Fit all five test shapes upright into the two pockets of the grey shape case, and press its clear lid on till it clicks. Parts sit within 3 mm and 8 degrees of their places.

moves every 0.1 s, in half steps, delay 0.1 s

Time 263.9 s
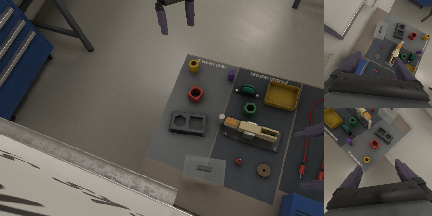C567 R492665386505580440420467450094e540595480 L556644274450587503508501600094e657580303

hold
R501502497500490509500
R503506492500476522500
R506512484501458535500
R507516479500444547500
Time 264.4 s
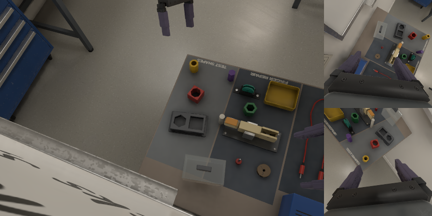C567 R493666385503580440432458440094e540595480 L556644274450586503508501600094e657580303

R505516478502436555500
R507518479505434556500
R509516478504434554500
R509516478504432554500
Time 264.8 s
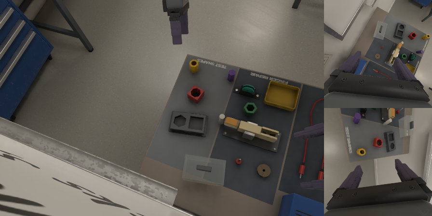C567 R494670380499582443488443419094e538596480 L556644274450586503508501600094e657580303

R507518479507432555500
R507518477508432554500
R508516476507432552500
R507516479507430552500
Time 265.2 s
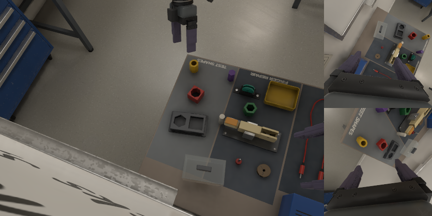C567 R496674375494584445552456427094e534597480 L556644274450587503508501600094e657580303

R507516479510430553500
R507516477512430552500
R508516476513432549500
R507518479513432549500
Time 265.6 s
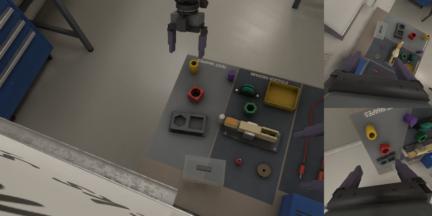C567 R497678370490585448593490465094e525598480 L556644274450587503508501600094e657580303

R507518479513430549500
R507516479515428548500
R507516479516428548500
R508516476518430547500
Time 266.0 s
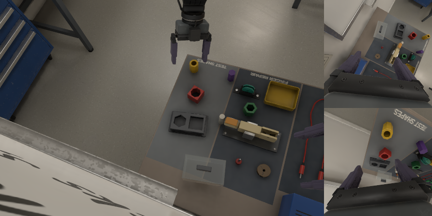C567 R499682365485586451594527519094e513600477 L556644274450586503508501600094e657580303

R508518476518430547500
R508518476518430547500
R507516479520428546500
R507516479522428545500
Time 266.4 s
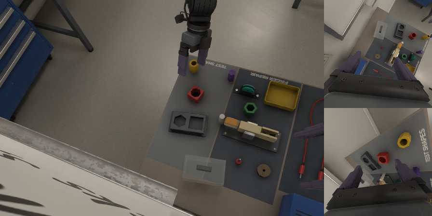C567 R501686360480586454556549567094e499603468 L556644274450586503508501600094e657580303

R507516477524428544500
R508518476523430542500
R509516478523430542500
R509516478525428541500
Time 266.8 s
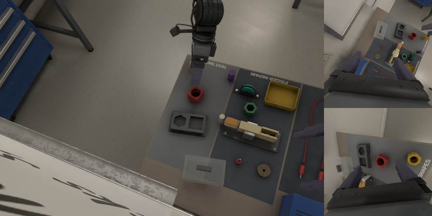C567 R503689355476587457495543590094e488606456 L556644274450586503508501600094e657580303

R507518477526428541500
R507518477528428540500
R508514480526438534500
R506510486519452526500
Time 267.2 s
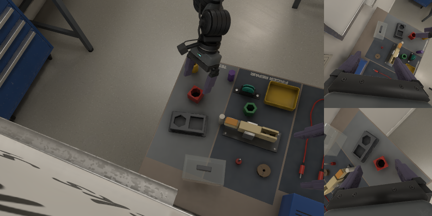C567 R504693350471587460438515577094e480607442 L556644274450586503508501600094e657580303

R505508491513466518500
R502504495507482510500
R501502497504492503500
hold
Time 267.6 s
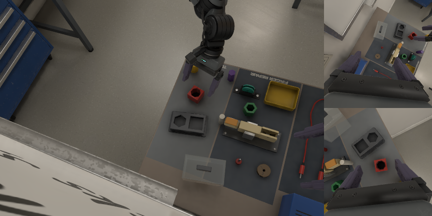C567 R505695348469587461422500562094e477607435 L556644274450586503508501600094e657580303

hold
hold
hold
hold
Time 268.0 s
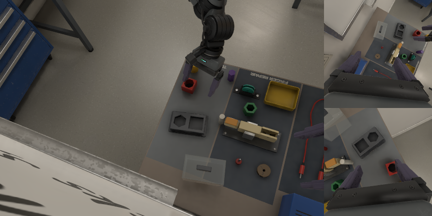C567 R505695348470587461421500562094e477607435 L556644274450586503508501600094e657580303

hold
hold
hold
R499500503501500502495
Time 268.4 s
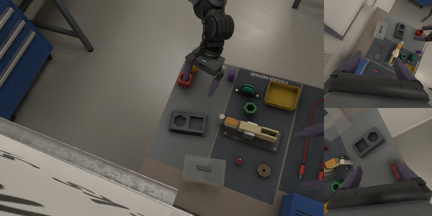C567 R505695348470587461421500562094e477607435 L556644274450586503508501600094e657580303

R493498512500494500500
R485496525500486500486
R475496541500478500500
R473498551502474499483
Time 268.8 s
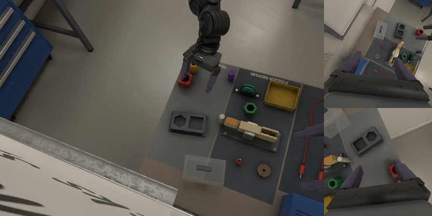C567 R503694352472587459417500556083e474605437 L556644274450586503508501600094e657580303

R473500549502476499500
R475500541500478500497
R482500531499482498500
R487502524502488499500
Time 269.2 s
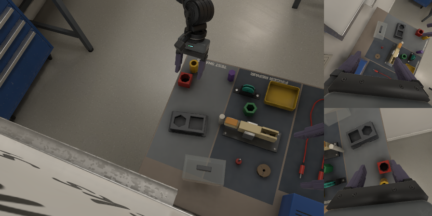C567 R497694362480587456408500540070e466595445 L556644274450586503508501600094e657580303

R495508512
R499512503
R500512500
R500508500
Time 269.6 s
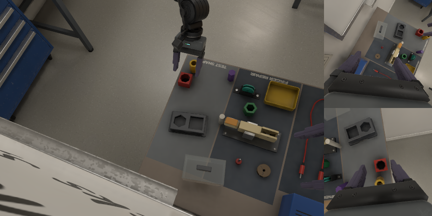C567 R496696364482588456407500537070e464592446 L556644274450586503508501600094e657580303

hold
hold
hold
R491520491500496500500
R483540484500492500500
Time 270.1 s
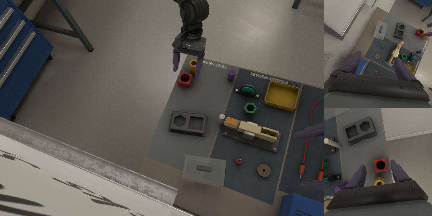C567 R496696364482588456407500537070e464593446 L556644274450586503508501600094e657580303

R488546488
R496542495500498500465
R501528502
R500514500
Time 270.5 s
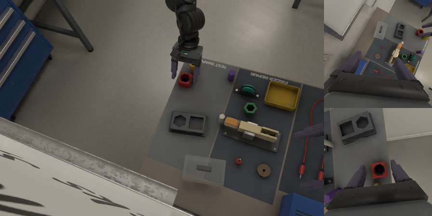C567 R494706361484588455406500533070e467597442 L556644274450586503508501600094e657580303

hold
hold
hold
hold
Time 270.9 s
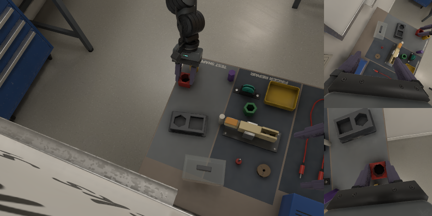C567 R494708361484588455406500533043e468598442 L556644274450586503508501600094e657580303

hold
R501474497
R502450490e484480512
R505444464500496500500
R512450434500494500500
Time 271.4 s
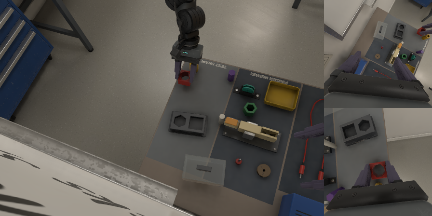C567 R494701360484588455406500533043e466595443 L556644274450586503508501600094e657580303

R515466408500492500500
R518484400500490500500
R518494400499492498500
R519498402499492498500
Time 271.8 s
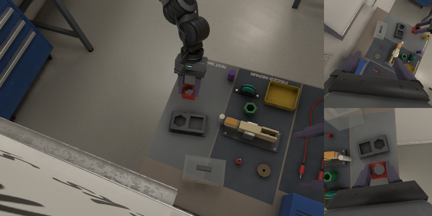C567 R497694340487588454404500527043e466599435 L556644274450586503508501600094e657580303

R517502407500492500500
R514504420500492500500
R510508444500494500500
R506514466
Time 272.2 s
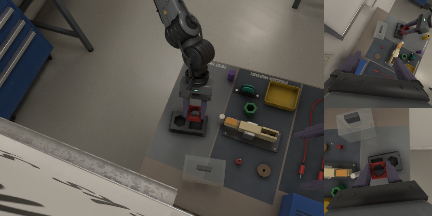C567 R501695321490588453402500521043e472605421 L556644274450587503508501600094e657580303

R504518485500498500500
R501516497
R498512501
R500506500
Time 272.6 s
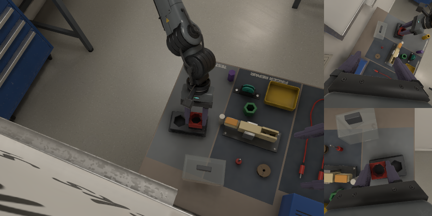C567 R501699318490588453402500520043e475607416 L556644274450586503508501600094e657580303

R500502500
hold
hold
R500508500
R500514500
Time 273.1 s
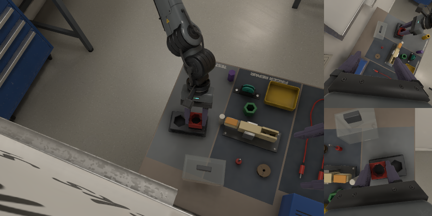C567 R501699318490588453402500520043e475607416 L556644274450586503508501600094e657580303

R500514500
R500516500
R500522500
R500522500
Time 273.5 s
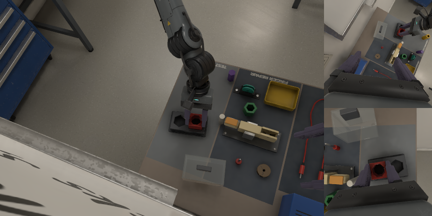C567 R501703318490588453402500520043e476608415 L556644274450586503508501600094e657580303

R500514500
hold
hold
R500502500502500499513
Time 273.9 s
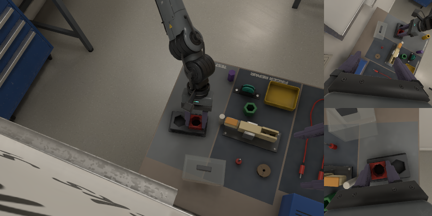C567 R501706318490588453402500520043e478608414 L556644274450586503508501600094e657580303

hold
hold
hold
hold
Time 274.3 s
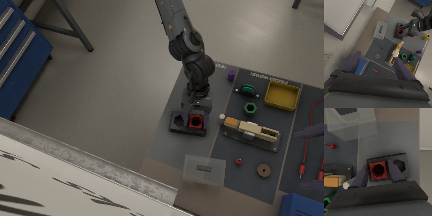C567 R501706318491588454402500520056e478608414 L556644274450586503508501600094e657580303

hold
R502472499
R510446502500498500500e484490521
R537440511498488501500e484490526
R572448520497476499503
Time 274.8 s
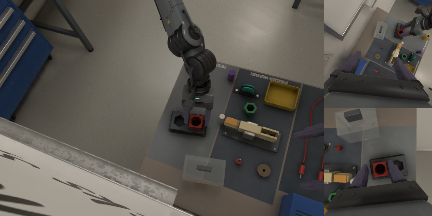C567 R503698318491588453402500518056e476607416 L556644274450586503508501600094e657580303

R596468529499468498500
R605486529498464501505
R610496529498464501500
R608500530497464499507
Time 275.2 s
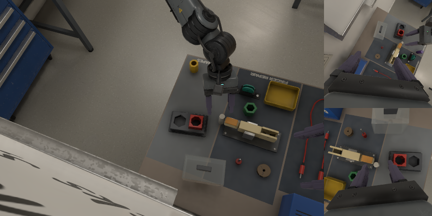C567 R524692324503587451400500493056e474606418 L556644274450586503508501600094e657580303

R601502529497466499500
R588504526499470498508
R568508520499478498500
R544512512498486501500e519512498
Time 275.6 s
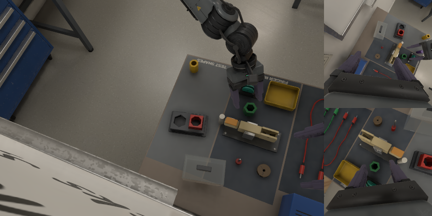C567 R545693330516586452405500470064e478609416 L556644274450587503508501600094e657580303

R523514507500492500500
R508516503
R497512499
R498508501
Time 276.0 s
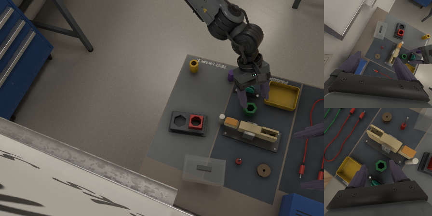C567 R549696331518586453406500465064e481610415 L556644274450586503508501600094e657580303

hold
hold
hold
R498520487500498500500
R498540479
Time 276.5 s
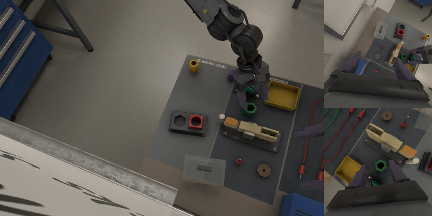C567 R549696331518586453406500465064e481611415 L556644274450586503508501600094e657580303

R498544483
R499540494500500500465
R498530501
R500514500
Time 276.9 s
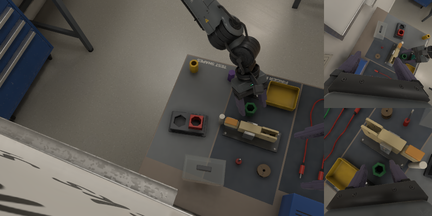C567 R549706328518586453407500464064e485612411 L556644274450587503508501600094e657580303

hold
hold
hold
hold
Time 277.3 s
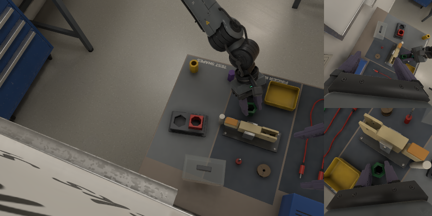C567 R549707328518586453407500464037e486613411 L556644274450586503508501600094e657580303

hold
R500502500
R500502500500500500490
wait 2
R500474500
R496446500500502500500
R480428496500512500500
R466422494500522500500
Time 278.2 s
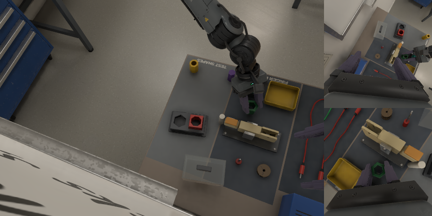C567 R549702328518586453406500465037e483612412 L556644274450586503508501600094e657580303

R457438494500530500500
R451462491500534500500e490496525
R451480491500534500500
R450490493500536500500
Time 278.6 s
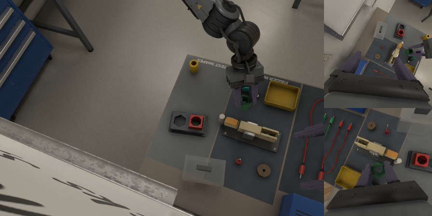C567 R540688327508586450401500485037e478609417 L556644274450586503508501600094e657580303

R450494493498536501500
R453498494498536501500
R453500494501536502500
R453500494501536502500
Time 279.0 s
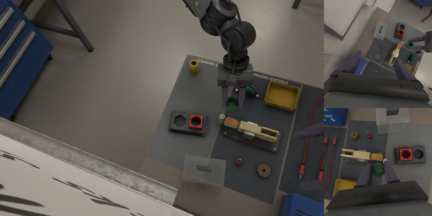C567 R529687326494586450401501512037e478609420 L556644274450586503508501600094e657580303

R454498493500534500500
R454500496500534500500
R454500496500536500500
R455500495500536500500
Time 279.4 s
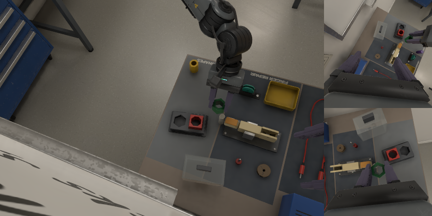C567 R518687324481586453408500539037e480610420 L556644274450586503508501600094e657580303

R455500495500534500500
R454500498501534502500
R453500499501536502500
R454500496500536500500e516508492
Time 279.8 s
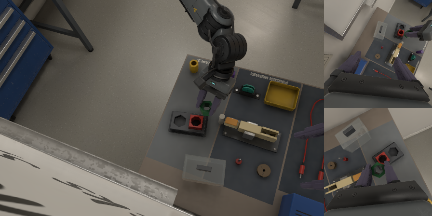C567 R508687324469586461421500562037e481611419 L556644274450586503508501600094e657580303

R454500496500536500500e519508493
R454502498500534500500
R452504497500534500500
R452506497501536502500
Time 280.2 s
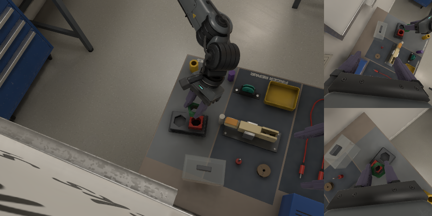C567 R498687323460587470441500581037e485613417 L556644274450587503508501600094e657580303

R456510497501532502500
R461514497500528500500
R470522499500520500500
R484528499500512500500
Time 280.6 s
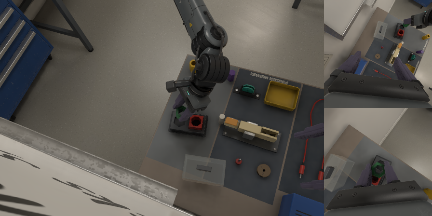C567 R488689322453587482463500593037e488614413 L556644274450586503508501600094e657580303

R493526499
R499518498
R500512500
R500506500
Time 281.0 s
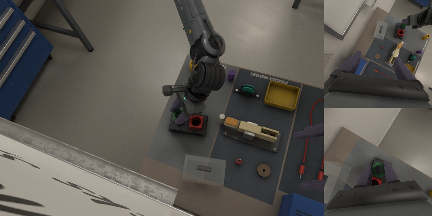C567 R486695322452587484468500595037e491615411 L556644274450586503508501600094e657580303

hold
R500502500
hold
hold
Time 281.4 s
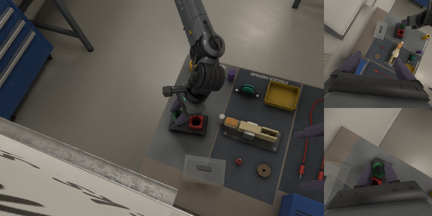C567 R485696322452587484468500595037e491615411 L556644274450586503508501600094e657580303

R501512502
R501522502498502501500
R501524502
R500518500
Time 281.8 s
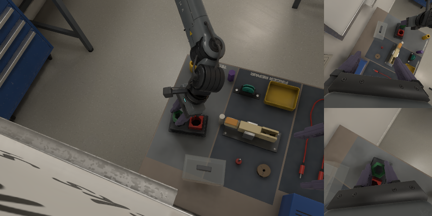C567 R486698322452586484469500595037e493615411 L556644274450586503508501600094e657580303

R499516498
R499516498
R500520500
R501524502
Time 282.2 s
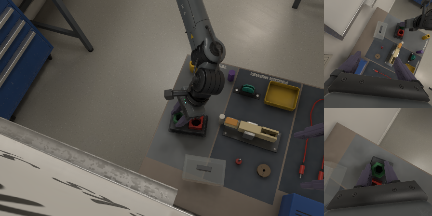C567 R485702322452586484469500595037e494616409 L556644274450586503508501600094e657580303

R501516502
hold
hold
R500502500500500500513
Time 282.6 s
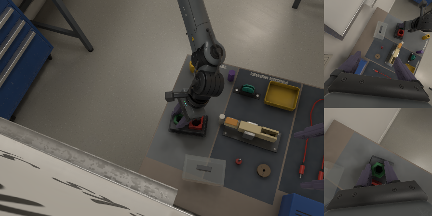C567 R486705322452586484469500595037e496616409 L556644274450586503508501600094e657580303

hold
hold
hold
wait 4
R500474500
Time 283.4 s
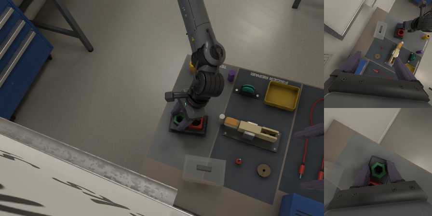C567 R485706322452586484469500595050e496616408 L556644274450586503508501600094e657580303

R502448504500496500500
R507436523502486499500e462490545
R513440545502476499503e451486564
R517458558502470499500e449480569
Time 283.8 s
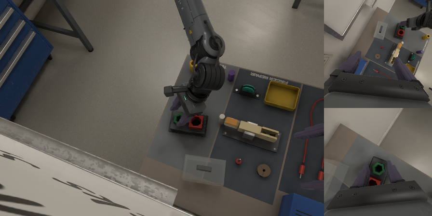C567 R486696324453586482464500593050e490615414 L556644274450586503508501600094e657580303

R518478560502468499500e455476568
R521492561500466500500e460474564
R521498561500464500500
R521500561502464499500
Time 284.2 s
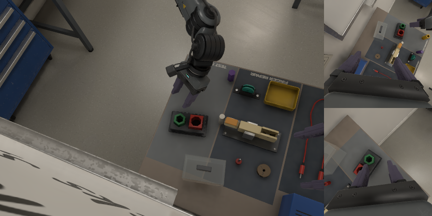C567 R491690337459587472443500582053e480610429 L556644274450586503508501600094e657580303

R520500559502466499500
R520502559502466499500
R521502561502466499503
R521500561501466497500
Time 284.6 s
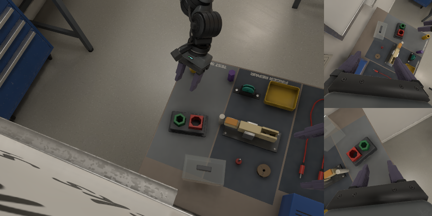C567 R495690351468587463423499564053e472602440 L556644274450586503508501600094e657580303

R523500560501466497504
R521500561502466499500
R521502561500466500500
R519502557500468500500
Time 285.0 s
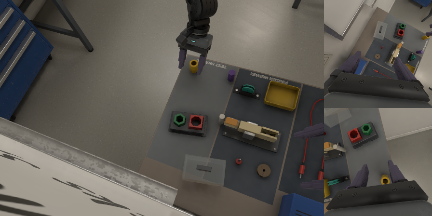C567 R500690364480588457409500541057e464593446 L556644274450586503508501600094e657580303

R518500551502472499500
R516500541502478499500
R510502529500484500500
R505508515499492498500
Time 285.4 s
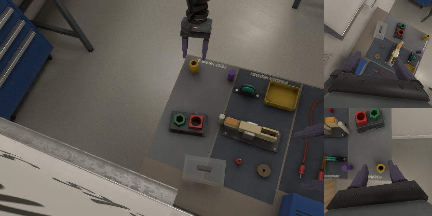C567 R504690375490588454402500521057e460586450 L556644274450586503508501600094e657580303

R502512504
R500512500
R500508500
R500504500
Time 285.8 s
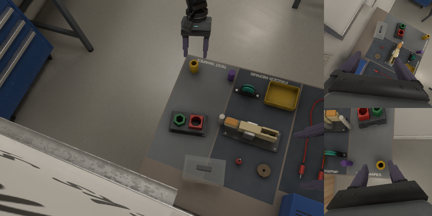C567 R505692377492588454402500518057e460586451 L556644274450586503508501600094e657580303

hold
hold
hold
R493520490500504500500
R487540482500508500500
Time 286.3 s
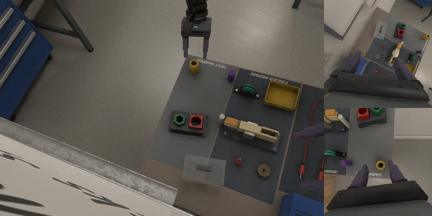C567 R505692377492588454402500518057e461586451 L556644274450586503508501600094e657580303

R492546484
R497540493500502500466
R497526499
R498514501
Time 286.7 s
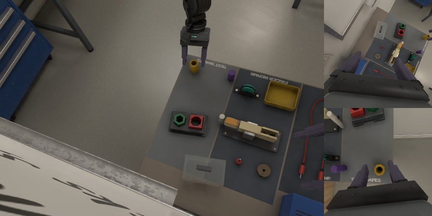C567 R503702374490588454402500521057e464592448 L556644274450587503508501600094e657580303

hold
hold
hold
hold
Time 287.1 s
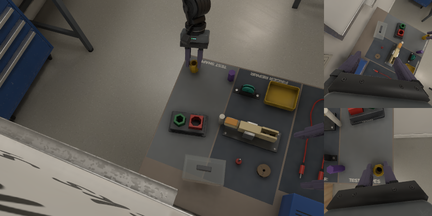C567 R503703374490588454402500521031e465593448 L556644274450586503508501600094e657580303

hold
R501472497
R501444493
R497428470
R497428444
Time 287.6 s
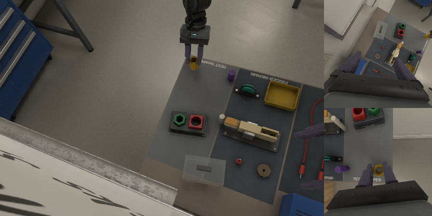C567 R503695373490588454402500521031e463590449 L556644274450586503508501600094e657580303

R499448416
R498474399
R499490392500498500500
R497496393
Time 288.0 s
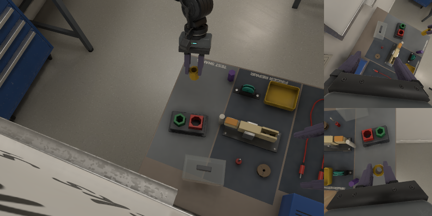C567 R502686354490588454402500521031e460590443 L556644274450586503508501600094e657580303

R497500393
R498500394e533544440
R498500401
R497504412500498500500
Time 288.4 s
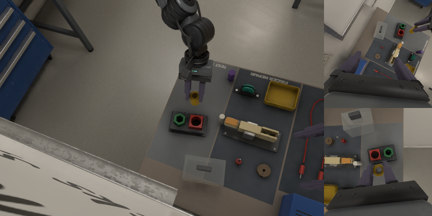C567 R501686330490588454402500521031e466599429 L556644274450587503508501600094e657580303

R497510435
R499514461
R501516484
R501516497
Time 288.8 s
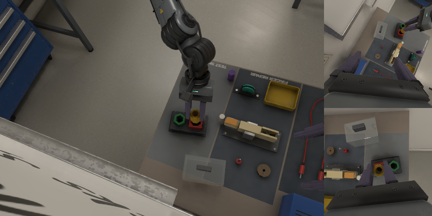C567 R501688318491588454402500520031e471604419 L556644274450587503508501600094e657580303

R500512500
R500506500
R500504500
hold
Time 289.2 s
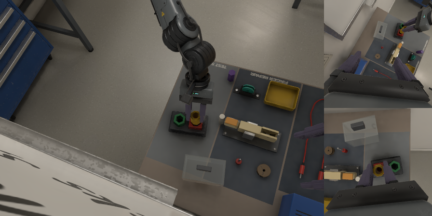C567 R501691318491588454402500520031e472605418 L556644274450586503508501600094e657580303

hold
hold
R500504500
R500512500
R500516500
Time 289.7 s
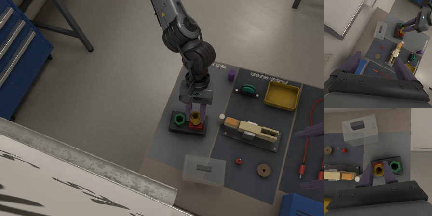C567 R501692318491588454402500520031e472605417 L556644274450586503508501600094e657580303

R500518500
R498532501
R500544500
R502536499
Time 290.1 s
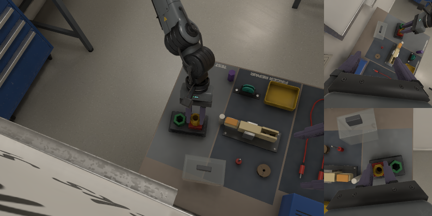C567 R501698318491588454402500520031e474606416 L556644274450586503508501600094e657580303

R500518500
R498506501
hold
hold
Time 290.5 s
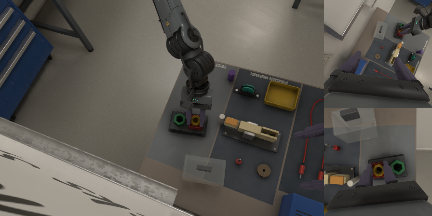C567 R501701318491588454402500520031e475607415 L556644274450586503508501600094e657580303

R501502502500500500513
hold
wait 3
R501498497
hold
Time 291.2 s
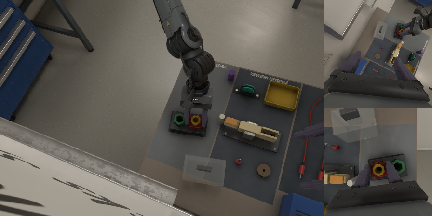C567 R501702318491588454402500520044e475607415 L556644274450586503508501600094e657580303

hold
hold
R501474502
R506450508500502500500
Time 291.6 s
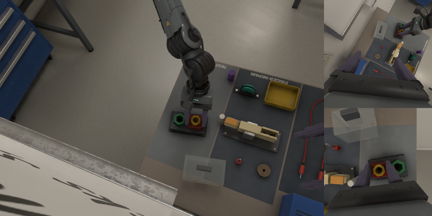C567 R501701318491588454402500520044e476607415 L556644274450586503508501600094e657580303

R523448533500504500500
R546458558500506500500e491494546
R561476575500506500500
R565492579500506500503
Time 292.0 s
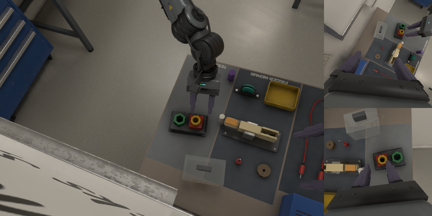C567 R508690327489588454403500523044e472605422 L556644274450586503508501600094e657580303

R564498582500508500500
R564500582500508500500
R566502581500508500500
R564502578498508501500
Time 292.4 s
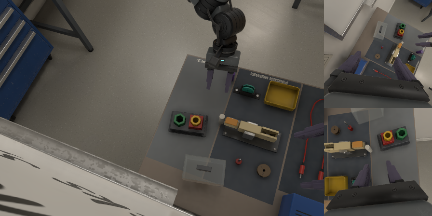C567 R523690345487588455404500528047e472604428 L556644274450586503508501600094e657580303

R560500573498506501500e526518494
R550500567501506502500
R541500551501506502500
R527502533
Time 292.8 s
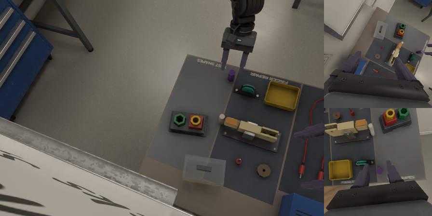C567 R535690361485588455405500533047e477608427 L556644274450586503508501600094e657580303

R512508516
R503514505
R500512500
R501508497
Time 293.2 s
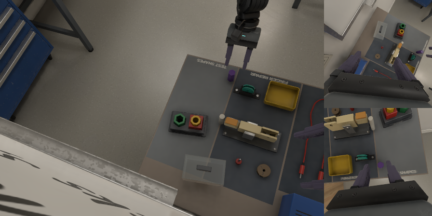C567 R538692364484588455406500534047e480610427 L556644274450586503508501600094e657580303

hold
hold
hold
R489520492
R482538482
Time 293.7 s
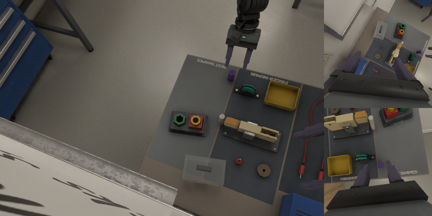C567 R538692363484588455406500534047e481610427 L556644274450586503508501600094e657580303

R485544487
R496540495499498498466
R500528500
R500514500500500500500
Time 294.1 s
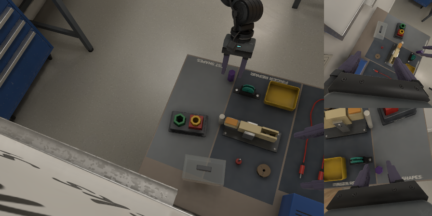C567 R535701361484588455406500533047e482611428 L556644274450587503508501600094e657580303

hold
hold
hold
hold
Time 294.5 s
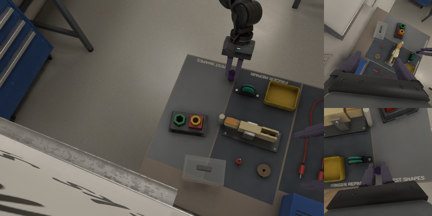C567 R535703361484588455406500533021e482611427 L556644274450586503508501600094e657580303

hold
R500500500500500500490
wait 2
R499474498
R496446495500502500500
R481426485500510500500
R465422473500518500500
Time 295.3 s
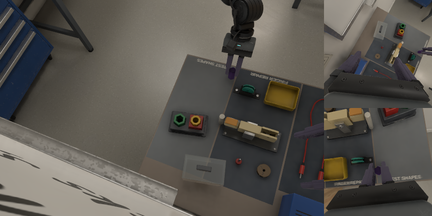C567 R535697361484588455406500534021e480610427 L556644274450586503508501600094e657580303

R449440460500526500500
R435464449500532500500
R434482446500534500500
R434494446501536502500
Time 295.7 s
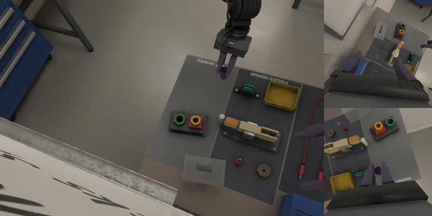C567 R524684352476588459414500551021e475607426 L556644274450586503508501600094e657580303

R434500447500536500500
R434500447498534501500
R432500451498534501500e532520493
R433498448500536500500
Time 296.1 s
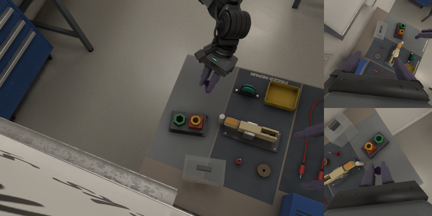C567 R510683341466588467430500572021e479609426 L556644274450586503508501600094e657580303

R436500451500536500500
R435500449500534500500
R439502452500532500500
R446504457500528500500
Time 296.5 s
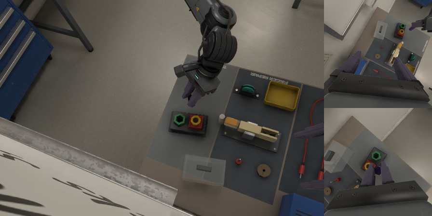C567 R495683329458588477452500588021e487614421 L556644274450586503508501600094e657580303

R460508468501520502500
R475514481500512500500
R489516492498506501500
R497516499
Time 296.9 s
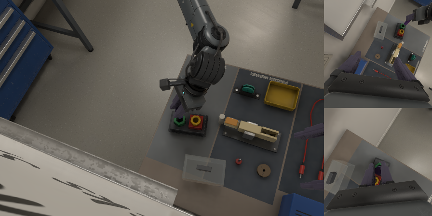C567 R486685322455588485467500595021e492616414 L556644274450586503508501600094e657580303

R500510500
R500508500
hold
hold
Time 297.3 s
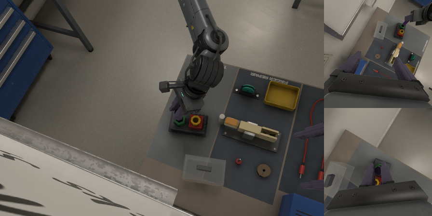C567 R485688322454588484468500595021e493616413 L556644274450586503508501600094e657580303

hold
R500514500
R501526502
R501526502
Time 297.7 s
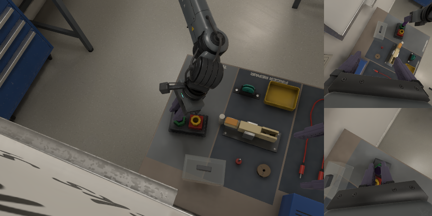C567 R485690322454588485468500595021e494616413 L556644274450586503508501600094e657580303

R500522500e521506497
R500532500
R503544501
R500536500500500500500
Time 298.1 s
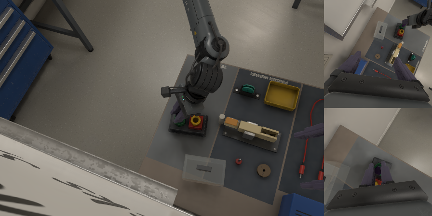C567 R485697322454588485468500595021e498618412 L556644274450587503508501600094e657580303

R499520498
hold
R500502500
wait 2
R500502500500500500513
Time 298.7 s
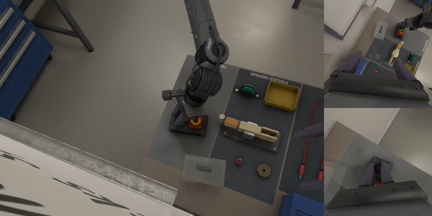C567 R485701322454588485468500595021e500618411 L556644274450586503508501600094e657580303

hold
hold
hold
hold
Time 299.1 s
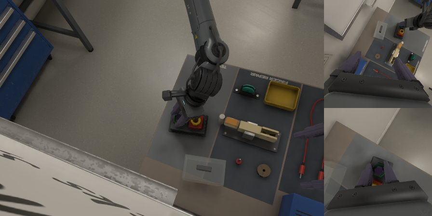C567 R485701322454588485468500595034e501618411 L556644274450586503508501600094e657580303

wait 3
R500476500
R504452500499504498500
R520444499500514496500
R539448499500522496500
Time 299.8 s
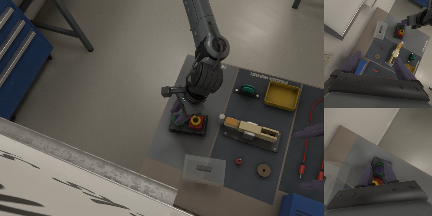C567 R486695322455588486471501596034e498618412 L556644274450586503508501600094e657580303

R554462496500528496500
R557480499501532493500
R557492499501532493500
R557496499501532493500
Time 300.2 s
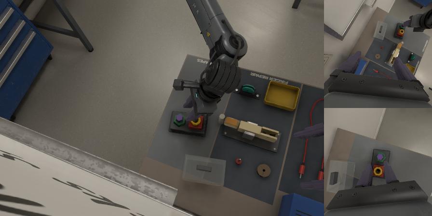C567 R497688322457590495492502600034e498617406 L556644274450586503508501600094e657580303

R556498497501534493500
R557500499499532494500
R557500499500532496500
R557502499502532495503
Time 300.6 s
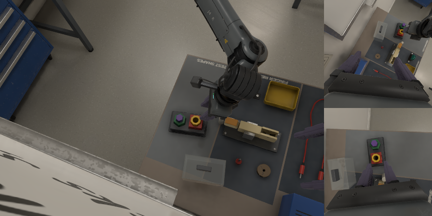C567 R510687322461592505517502599034e504616398 L556644274450586503508501600094e657580303

R552500497501528493500
R547500500499524494500
R535500499500520496500
R524502499501514497500e525496483
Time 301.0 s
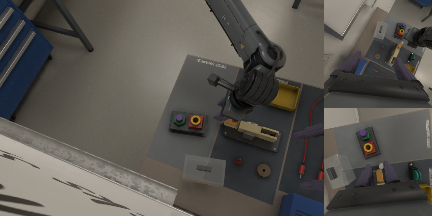C567 R521687321467594513537500593037e512616392 L556644274450586503508501600094e657580303

R513508498
R504516500
R500514500500500500500
hold
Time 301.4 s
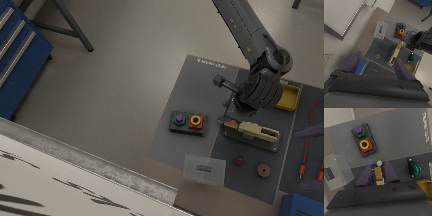C567 R524690321469594514541500591037e517616390 L556644274450586503508501600094e657580303

R500500500
hold
hold
hold
R490520507
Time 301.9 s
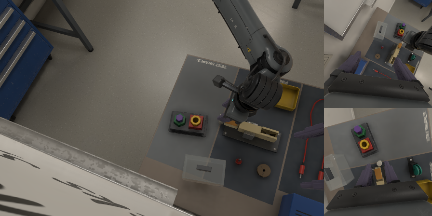C567 R524690321469594514541500591037e518616390 L556644274450586503508501600094e657580303

R482542513
R486546513
R494540505500500500473
R497526499
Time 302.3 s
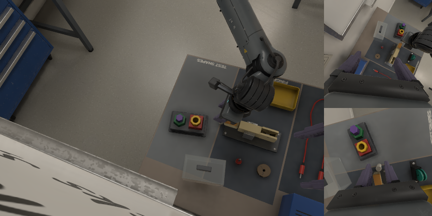C567 R521697323469594515541500591037e521617393 L556644274450586503508501600094e657580303

R500514500
hold
hold
hold
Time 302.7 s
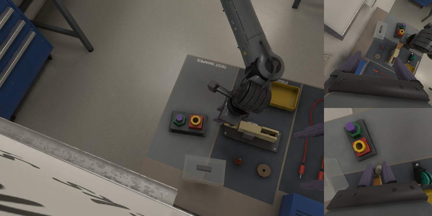C567 R521701323469594514541500591021e523617393 L556644274450586503508501600094e657580303

hold
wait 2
R496482500
R489458501500498500500
R482432500500490500500
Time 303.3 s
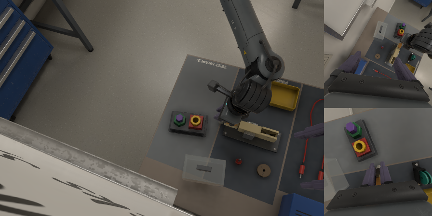C567 R521699323469594514541500591017e522617393 L556644274450587503508501600094e657580303

R477420498500482500500
R473432495500474500500
R471452494502470499500
R470472493503468501500
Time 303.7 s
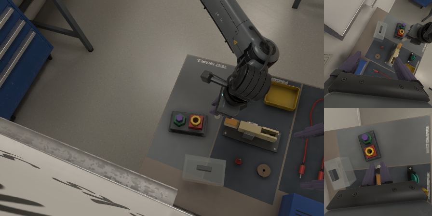C567 R516684323467594509529501596017e506616395 L556644274450586503508501600094e657580303

R467486492501466502500
R468496493500466500500
R469500495500468500500
R468500493500468500500
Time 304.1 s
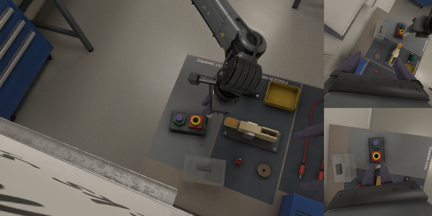C567 R509680321466594502504499600017e500616400 L556644274450586503508501600094e657580303

R467502492500468500500e501506526
R469504495500470500500e505508524
R476504496500474500500
R480508496500480500500
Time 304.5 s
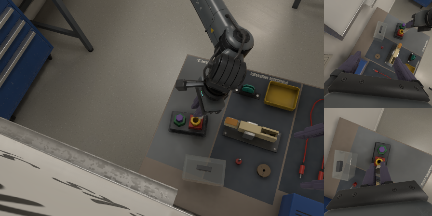C567 R502680320466594494480499598017e500617406 L556644274450586503508501600094e657580303

R488514497500488500500
R496516500
R500516500
R500512500
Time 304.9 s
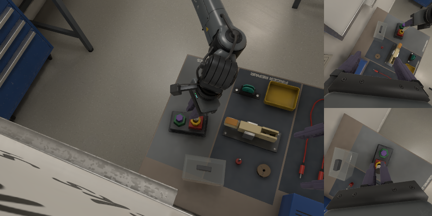C567 R499683319467594491470499595017e502619409 L556644274450586503508501600094e657580303

R500508500
hold
hold
hold
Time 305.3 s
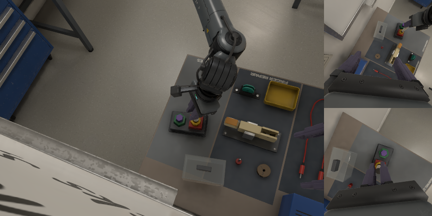C567 R499685319467594491470499595017e504619409 L556644274450586503508501600094e657580303

R498506501
R497512499500498500500
R500516500
R500516500
hold
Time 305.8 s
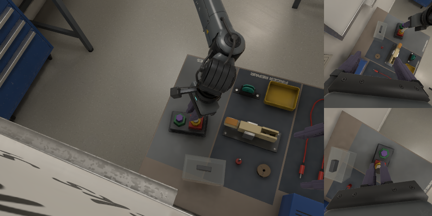C567 R499687319467594491469499595017e505619409 L556644274450586503508501600094e657580303

hold
hold
R500518500
R500536500
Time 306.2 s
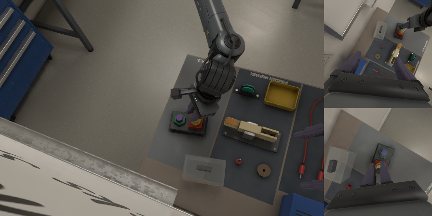C567 R498688319467594490469499595017e506619410 L556644274450586503508501600094e657580303

R502542499
R500538500498500501500
R500528500
R501516502
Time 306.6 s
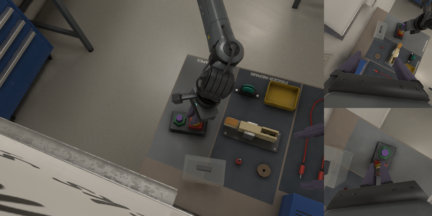C567 R498697319467594490470499595017e510620409 L556644274450587503508501600094e657580303

R500508500
hold
hold
R500502500500500500513
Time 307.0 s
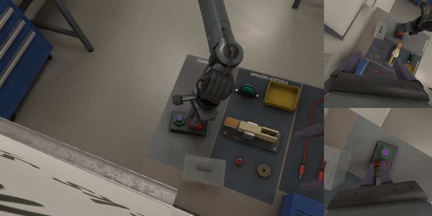C567 R499699319467594490470499595017e511620408 L556644274450586503508501600094e657580303

hold
hold
hold
R500500500
hold
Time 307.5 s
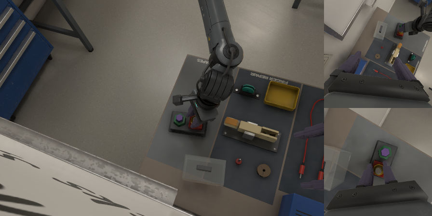C567 R499699319467594490470499595030e511620408 L556644274450586503508501600094e657580303

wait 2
R500474500
R500446496500498500505
R499436480499486503500
R505440464495474504510
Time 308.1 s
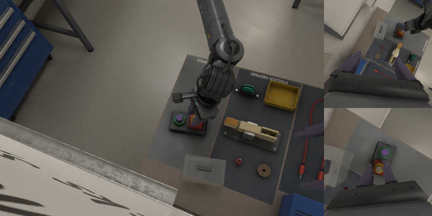C567 R499693319467594490469499595030e508620409 L556644274450586503508501600094e657580303

R509456458495468504500e490496494
R508474456495468504509
R509484455493466503500
R508490456493466503505
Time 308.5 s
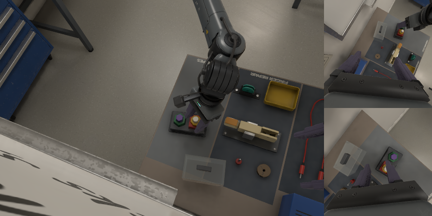C567 R500683310467592479449501586044e504619408 L556644274450586503508501600094e657580303

R509496458494466505500
R510496457494466505505
R510498457495466504500
R509498458495466503505
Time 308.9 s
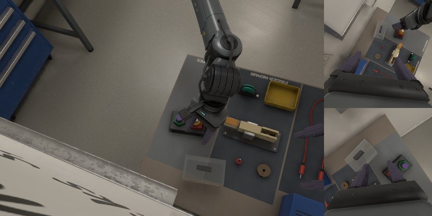C567 R502682301471590467428502569054e505619406 L556644274450586503508501600094e657580303

R509498455493466503500
R510500457493466503505
R510500457493466503500e504498485
R509498458494466505504
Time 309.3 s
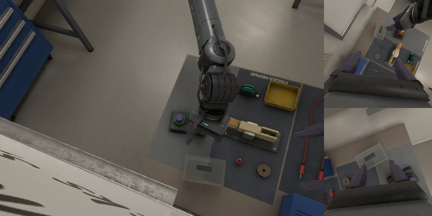C567 R504682291478587456412502548064e505618403 L556644274450586503508501600094e657580303

R510498462495470504500
R508498465495474503500e480488477
R507498472496478502500
R503500483496484502500
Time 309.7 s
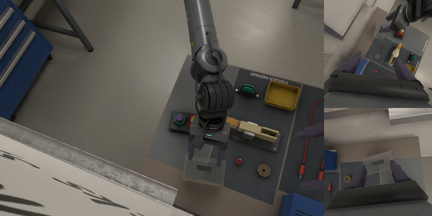C567 R506681282487585449403501526068e503616399 L556644274450587503508501600094e657580303

R505508491498492501500
R501514497500498500503
R499510498
R500506500
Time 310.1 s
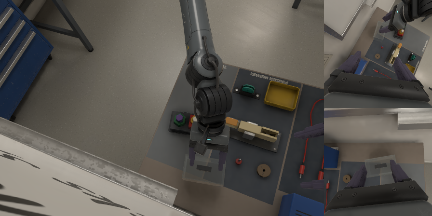C567 R507683280490584447402500519068e502615396 L556644274450586503508501600094e657580303

hold
R500502500
hold
hold
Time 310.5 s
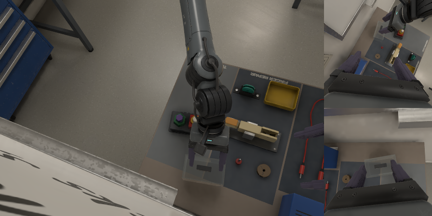C567 R507684280490584447402500519071e502615396 L556644274450586503508501600094e657580303

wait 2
R493520490
R487540482
R491544486
R498540496500500500461
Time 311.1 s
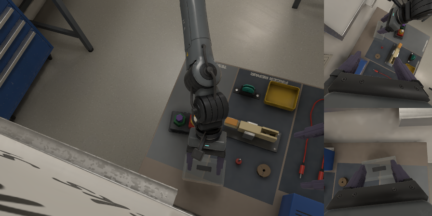C567 R505689277490584447402500519071e503614393 L556644274450586503508501600094e657580303

R501528502
R500514500
hold
hold
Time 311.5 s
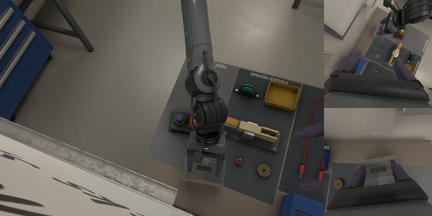C567 R505695277490584447402500519069e504613390 L556644274450586503508501600094e657580303

hold
hold
hold
hold
R500476500
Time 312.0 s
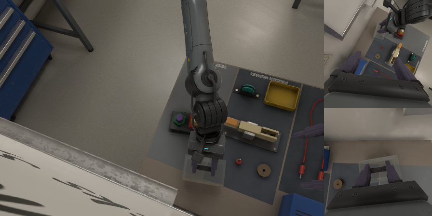C567 R505695277490584447402500519043e504613390 L556644274450586503508501600094e657580303

R501450502
R495428509e487510533
R493418521e487512546
R488426544e482514560
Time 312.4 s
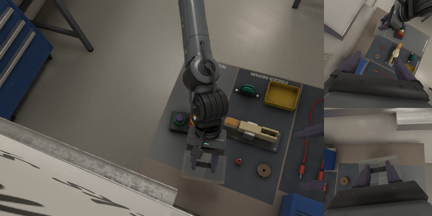C567 R505683279490584447402500519043e502615394 L556644274450586503508501600094e657580303

R481444567e481512576
R478468584e482510587
R477488589e482506591
R476498592e483502593
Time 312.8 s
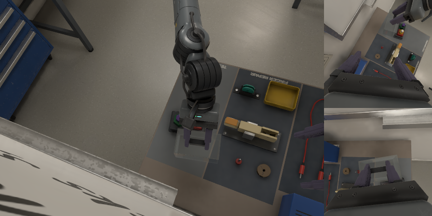C567 R501672294490584447402500519043e498617410 L556644274450586503508501600094e657580303

R476500592e485496592
R478502584500502500500e487490582
R481506571e489488570
R487510551
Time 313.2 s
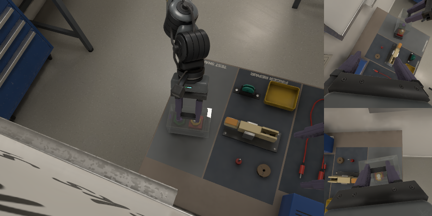C567 R496672313489584447402500520043e495616430 L556644274450586503508501600094e657580303

R491516531
R495516513
R499516503
R500512500
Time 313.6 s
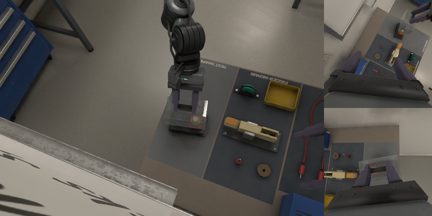C567 R494676319489584447402500520043e493615437 L556644274450586503508501600094e657580303

R500506500
R500502500
hold
hold
R500516500
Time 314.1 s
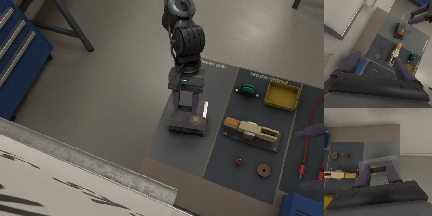C567 R494677319489584447402500520043e493615437 L556644274450586503508501600094e657580303

R500534500
R500540500
R500536500e508504494
R498530501
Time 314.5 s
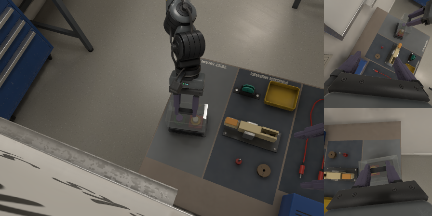C567 R494683319489584447402500520043e493615436 L556644274450587503508501600094e657580303

R501524502
R500518500
R499516498
R500518500
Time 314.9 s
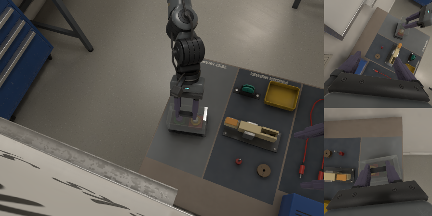C567 R494689319489584447402500520043e494615435 L556644274450586503508501600094e657580303

R500518500
R500512500
hold
hold
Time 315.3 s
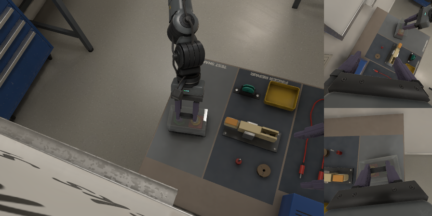C567 R494692319489584447402500520043e494616433 L556644274450587503508501600094e657580303

R498506501
R498512501
R500518500
R500520500
R498520501
R498518501
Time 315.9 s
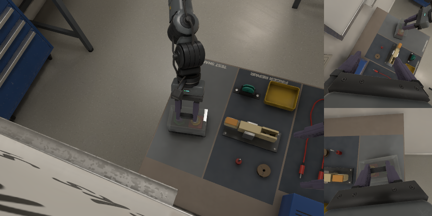C567 R494693319489584447402500520043e494616433 L556644274450586503508501600094e657580303

R498510501
R498500501
R498494501
R498490501
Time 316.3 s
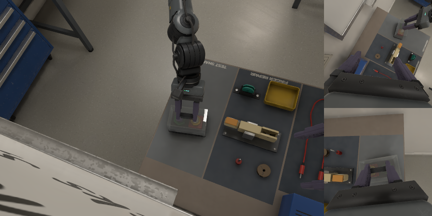C567 R494693319489584447402500520043e494616434 L556644274450587503508501600094e657580303

R499490498
hold
hold
hold
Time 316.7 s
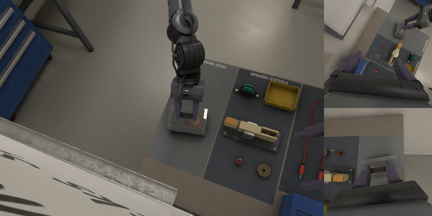C567 R494692319489584447402500520043e493616433 L556644274450586503508501600094e657580303

R500502500e507502501
R500508500500500500521e509502500
R500506500
hold
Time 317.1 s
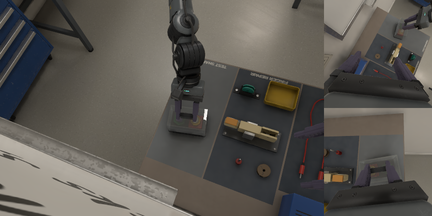C567 R494693319489584447402500520044e494616433 L556644274450586503508501600094e657580303

hold
hold
hold
R501498502500500500503
R501474502
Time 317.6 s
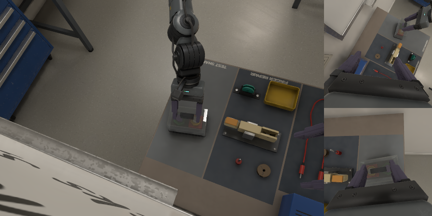C567 R494693319489584447402500520064e495616433 L556644274450586503508501600094e657580303

R500444504500500500508
R502422517e491490536
R506414530500500500505e495488545
R508430534e496488542
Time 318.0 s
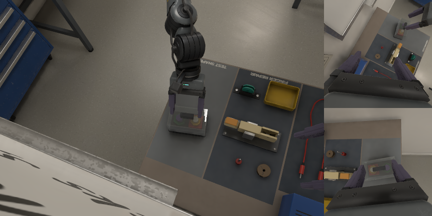C567 R494682321489584447402500520075e493614438 L556644274450586503508501600094e657580303

R504448527
R503474514
hold
hold
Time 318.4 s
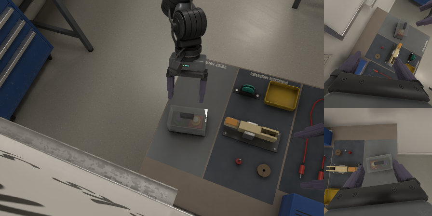C567 R495670327489584447402500520080e492612445 L556644274450586503508501600094e657580303

hold
hold
hold
hold
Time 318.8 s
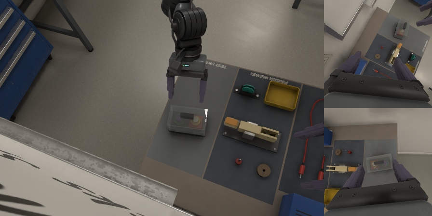C567 R496670327489584447402500520080e492612445 L556644274450586503508501600094e657580303

hold
hold
hold
hold
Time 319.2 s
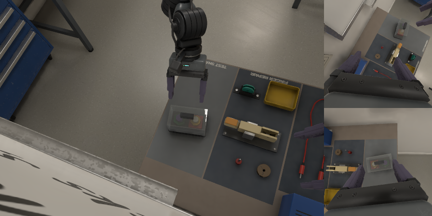C567 R496670327489584447402500520080e492612445 L556644274450586503508501600094e657580303

done
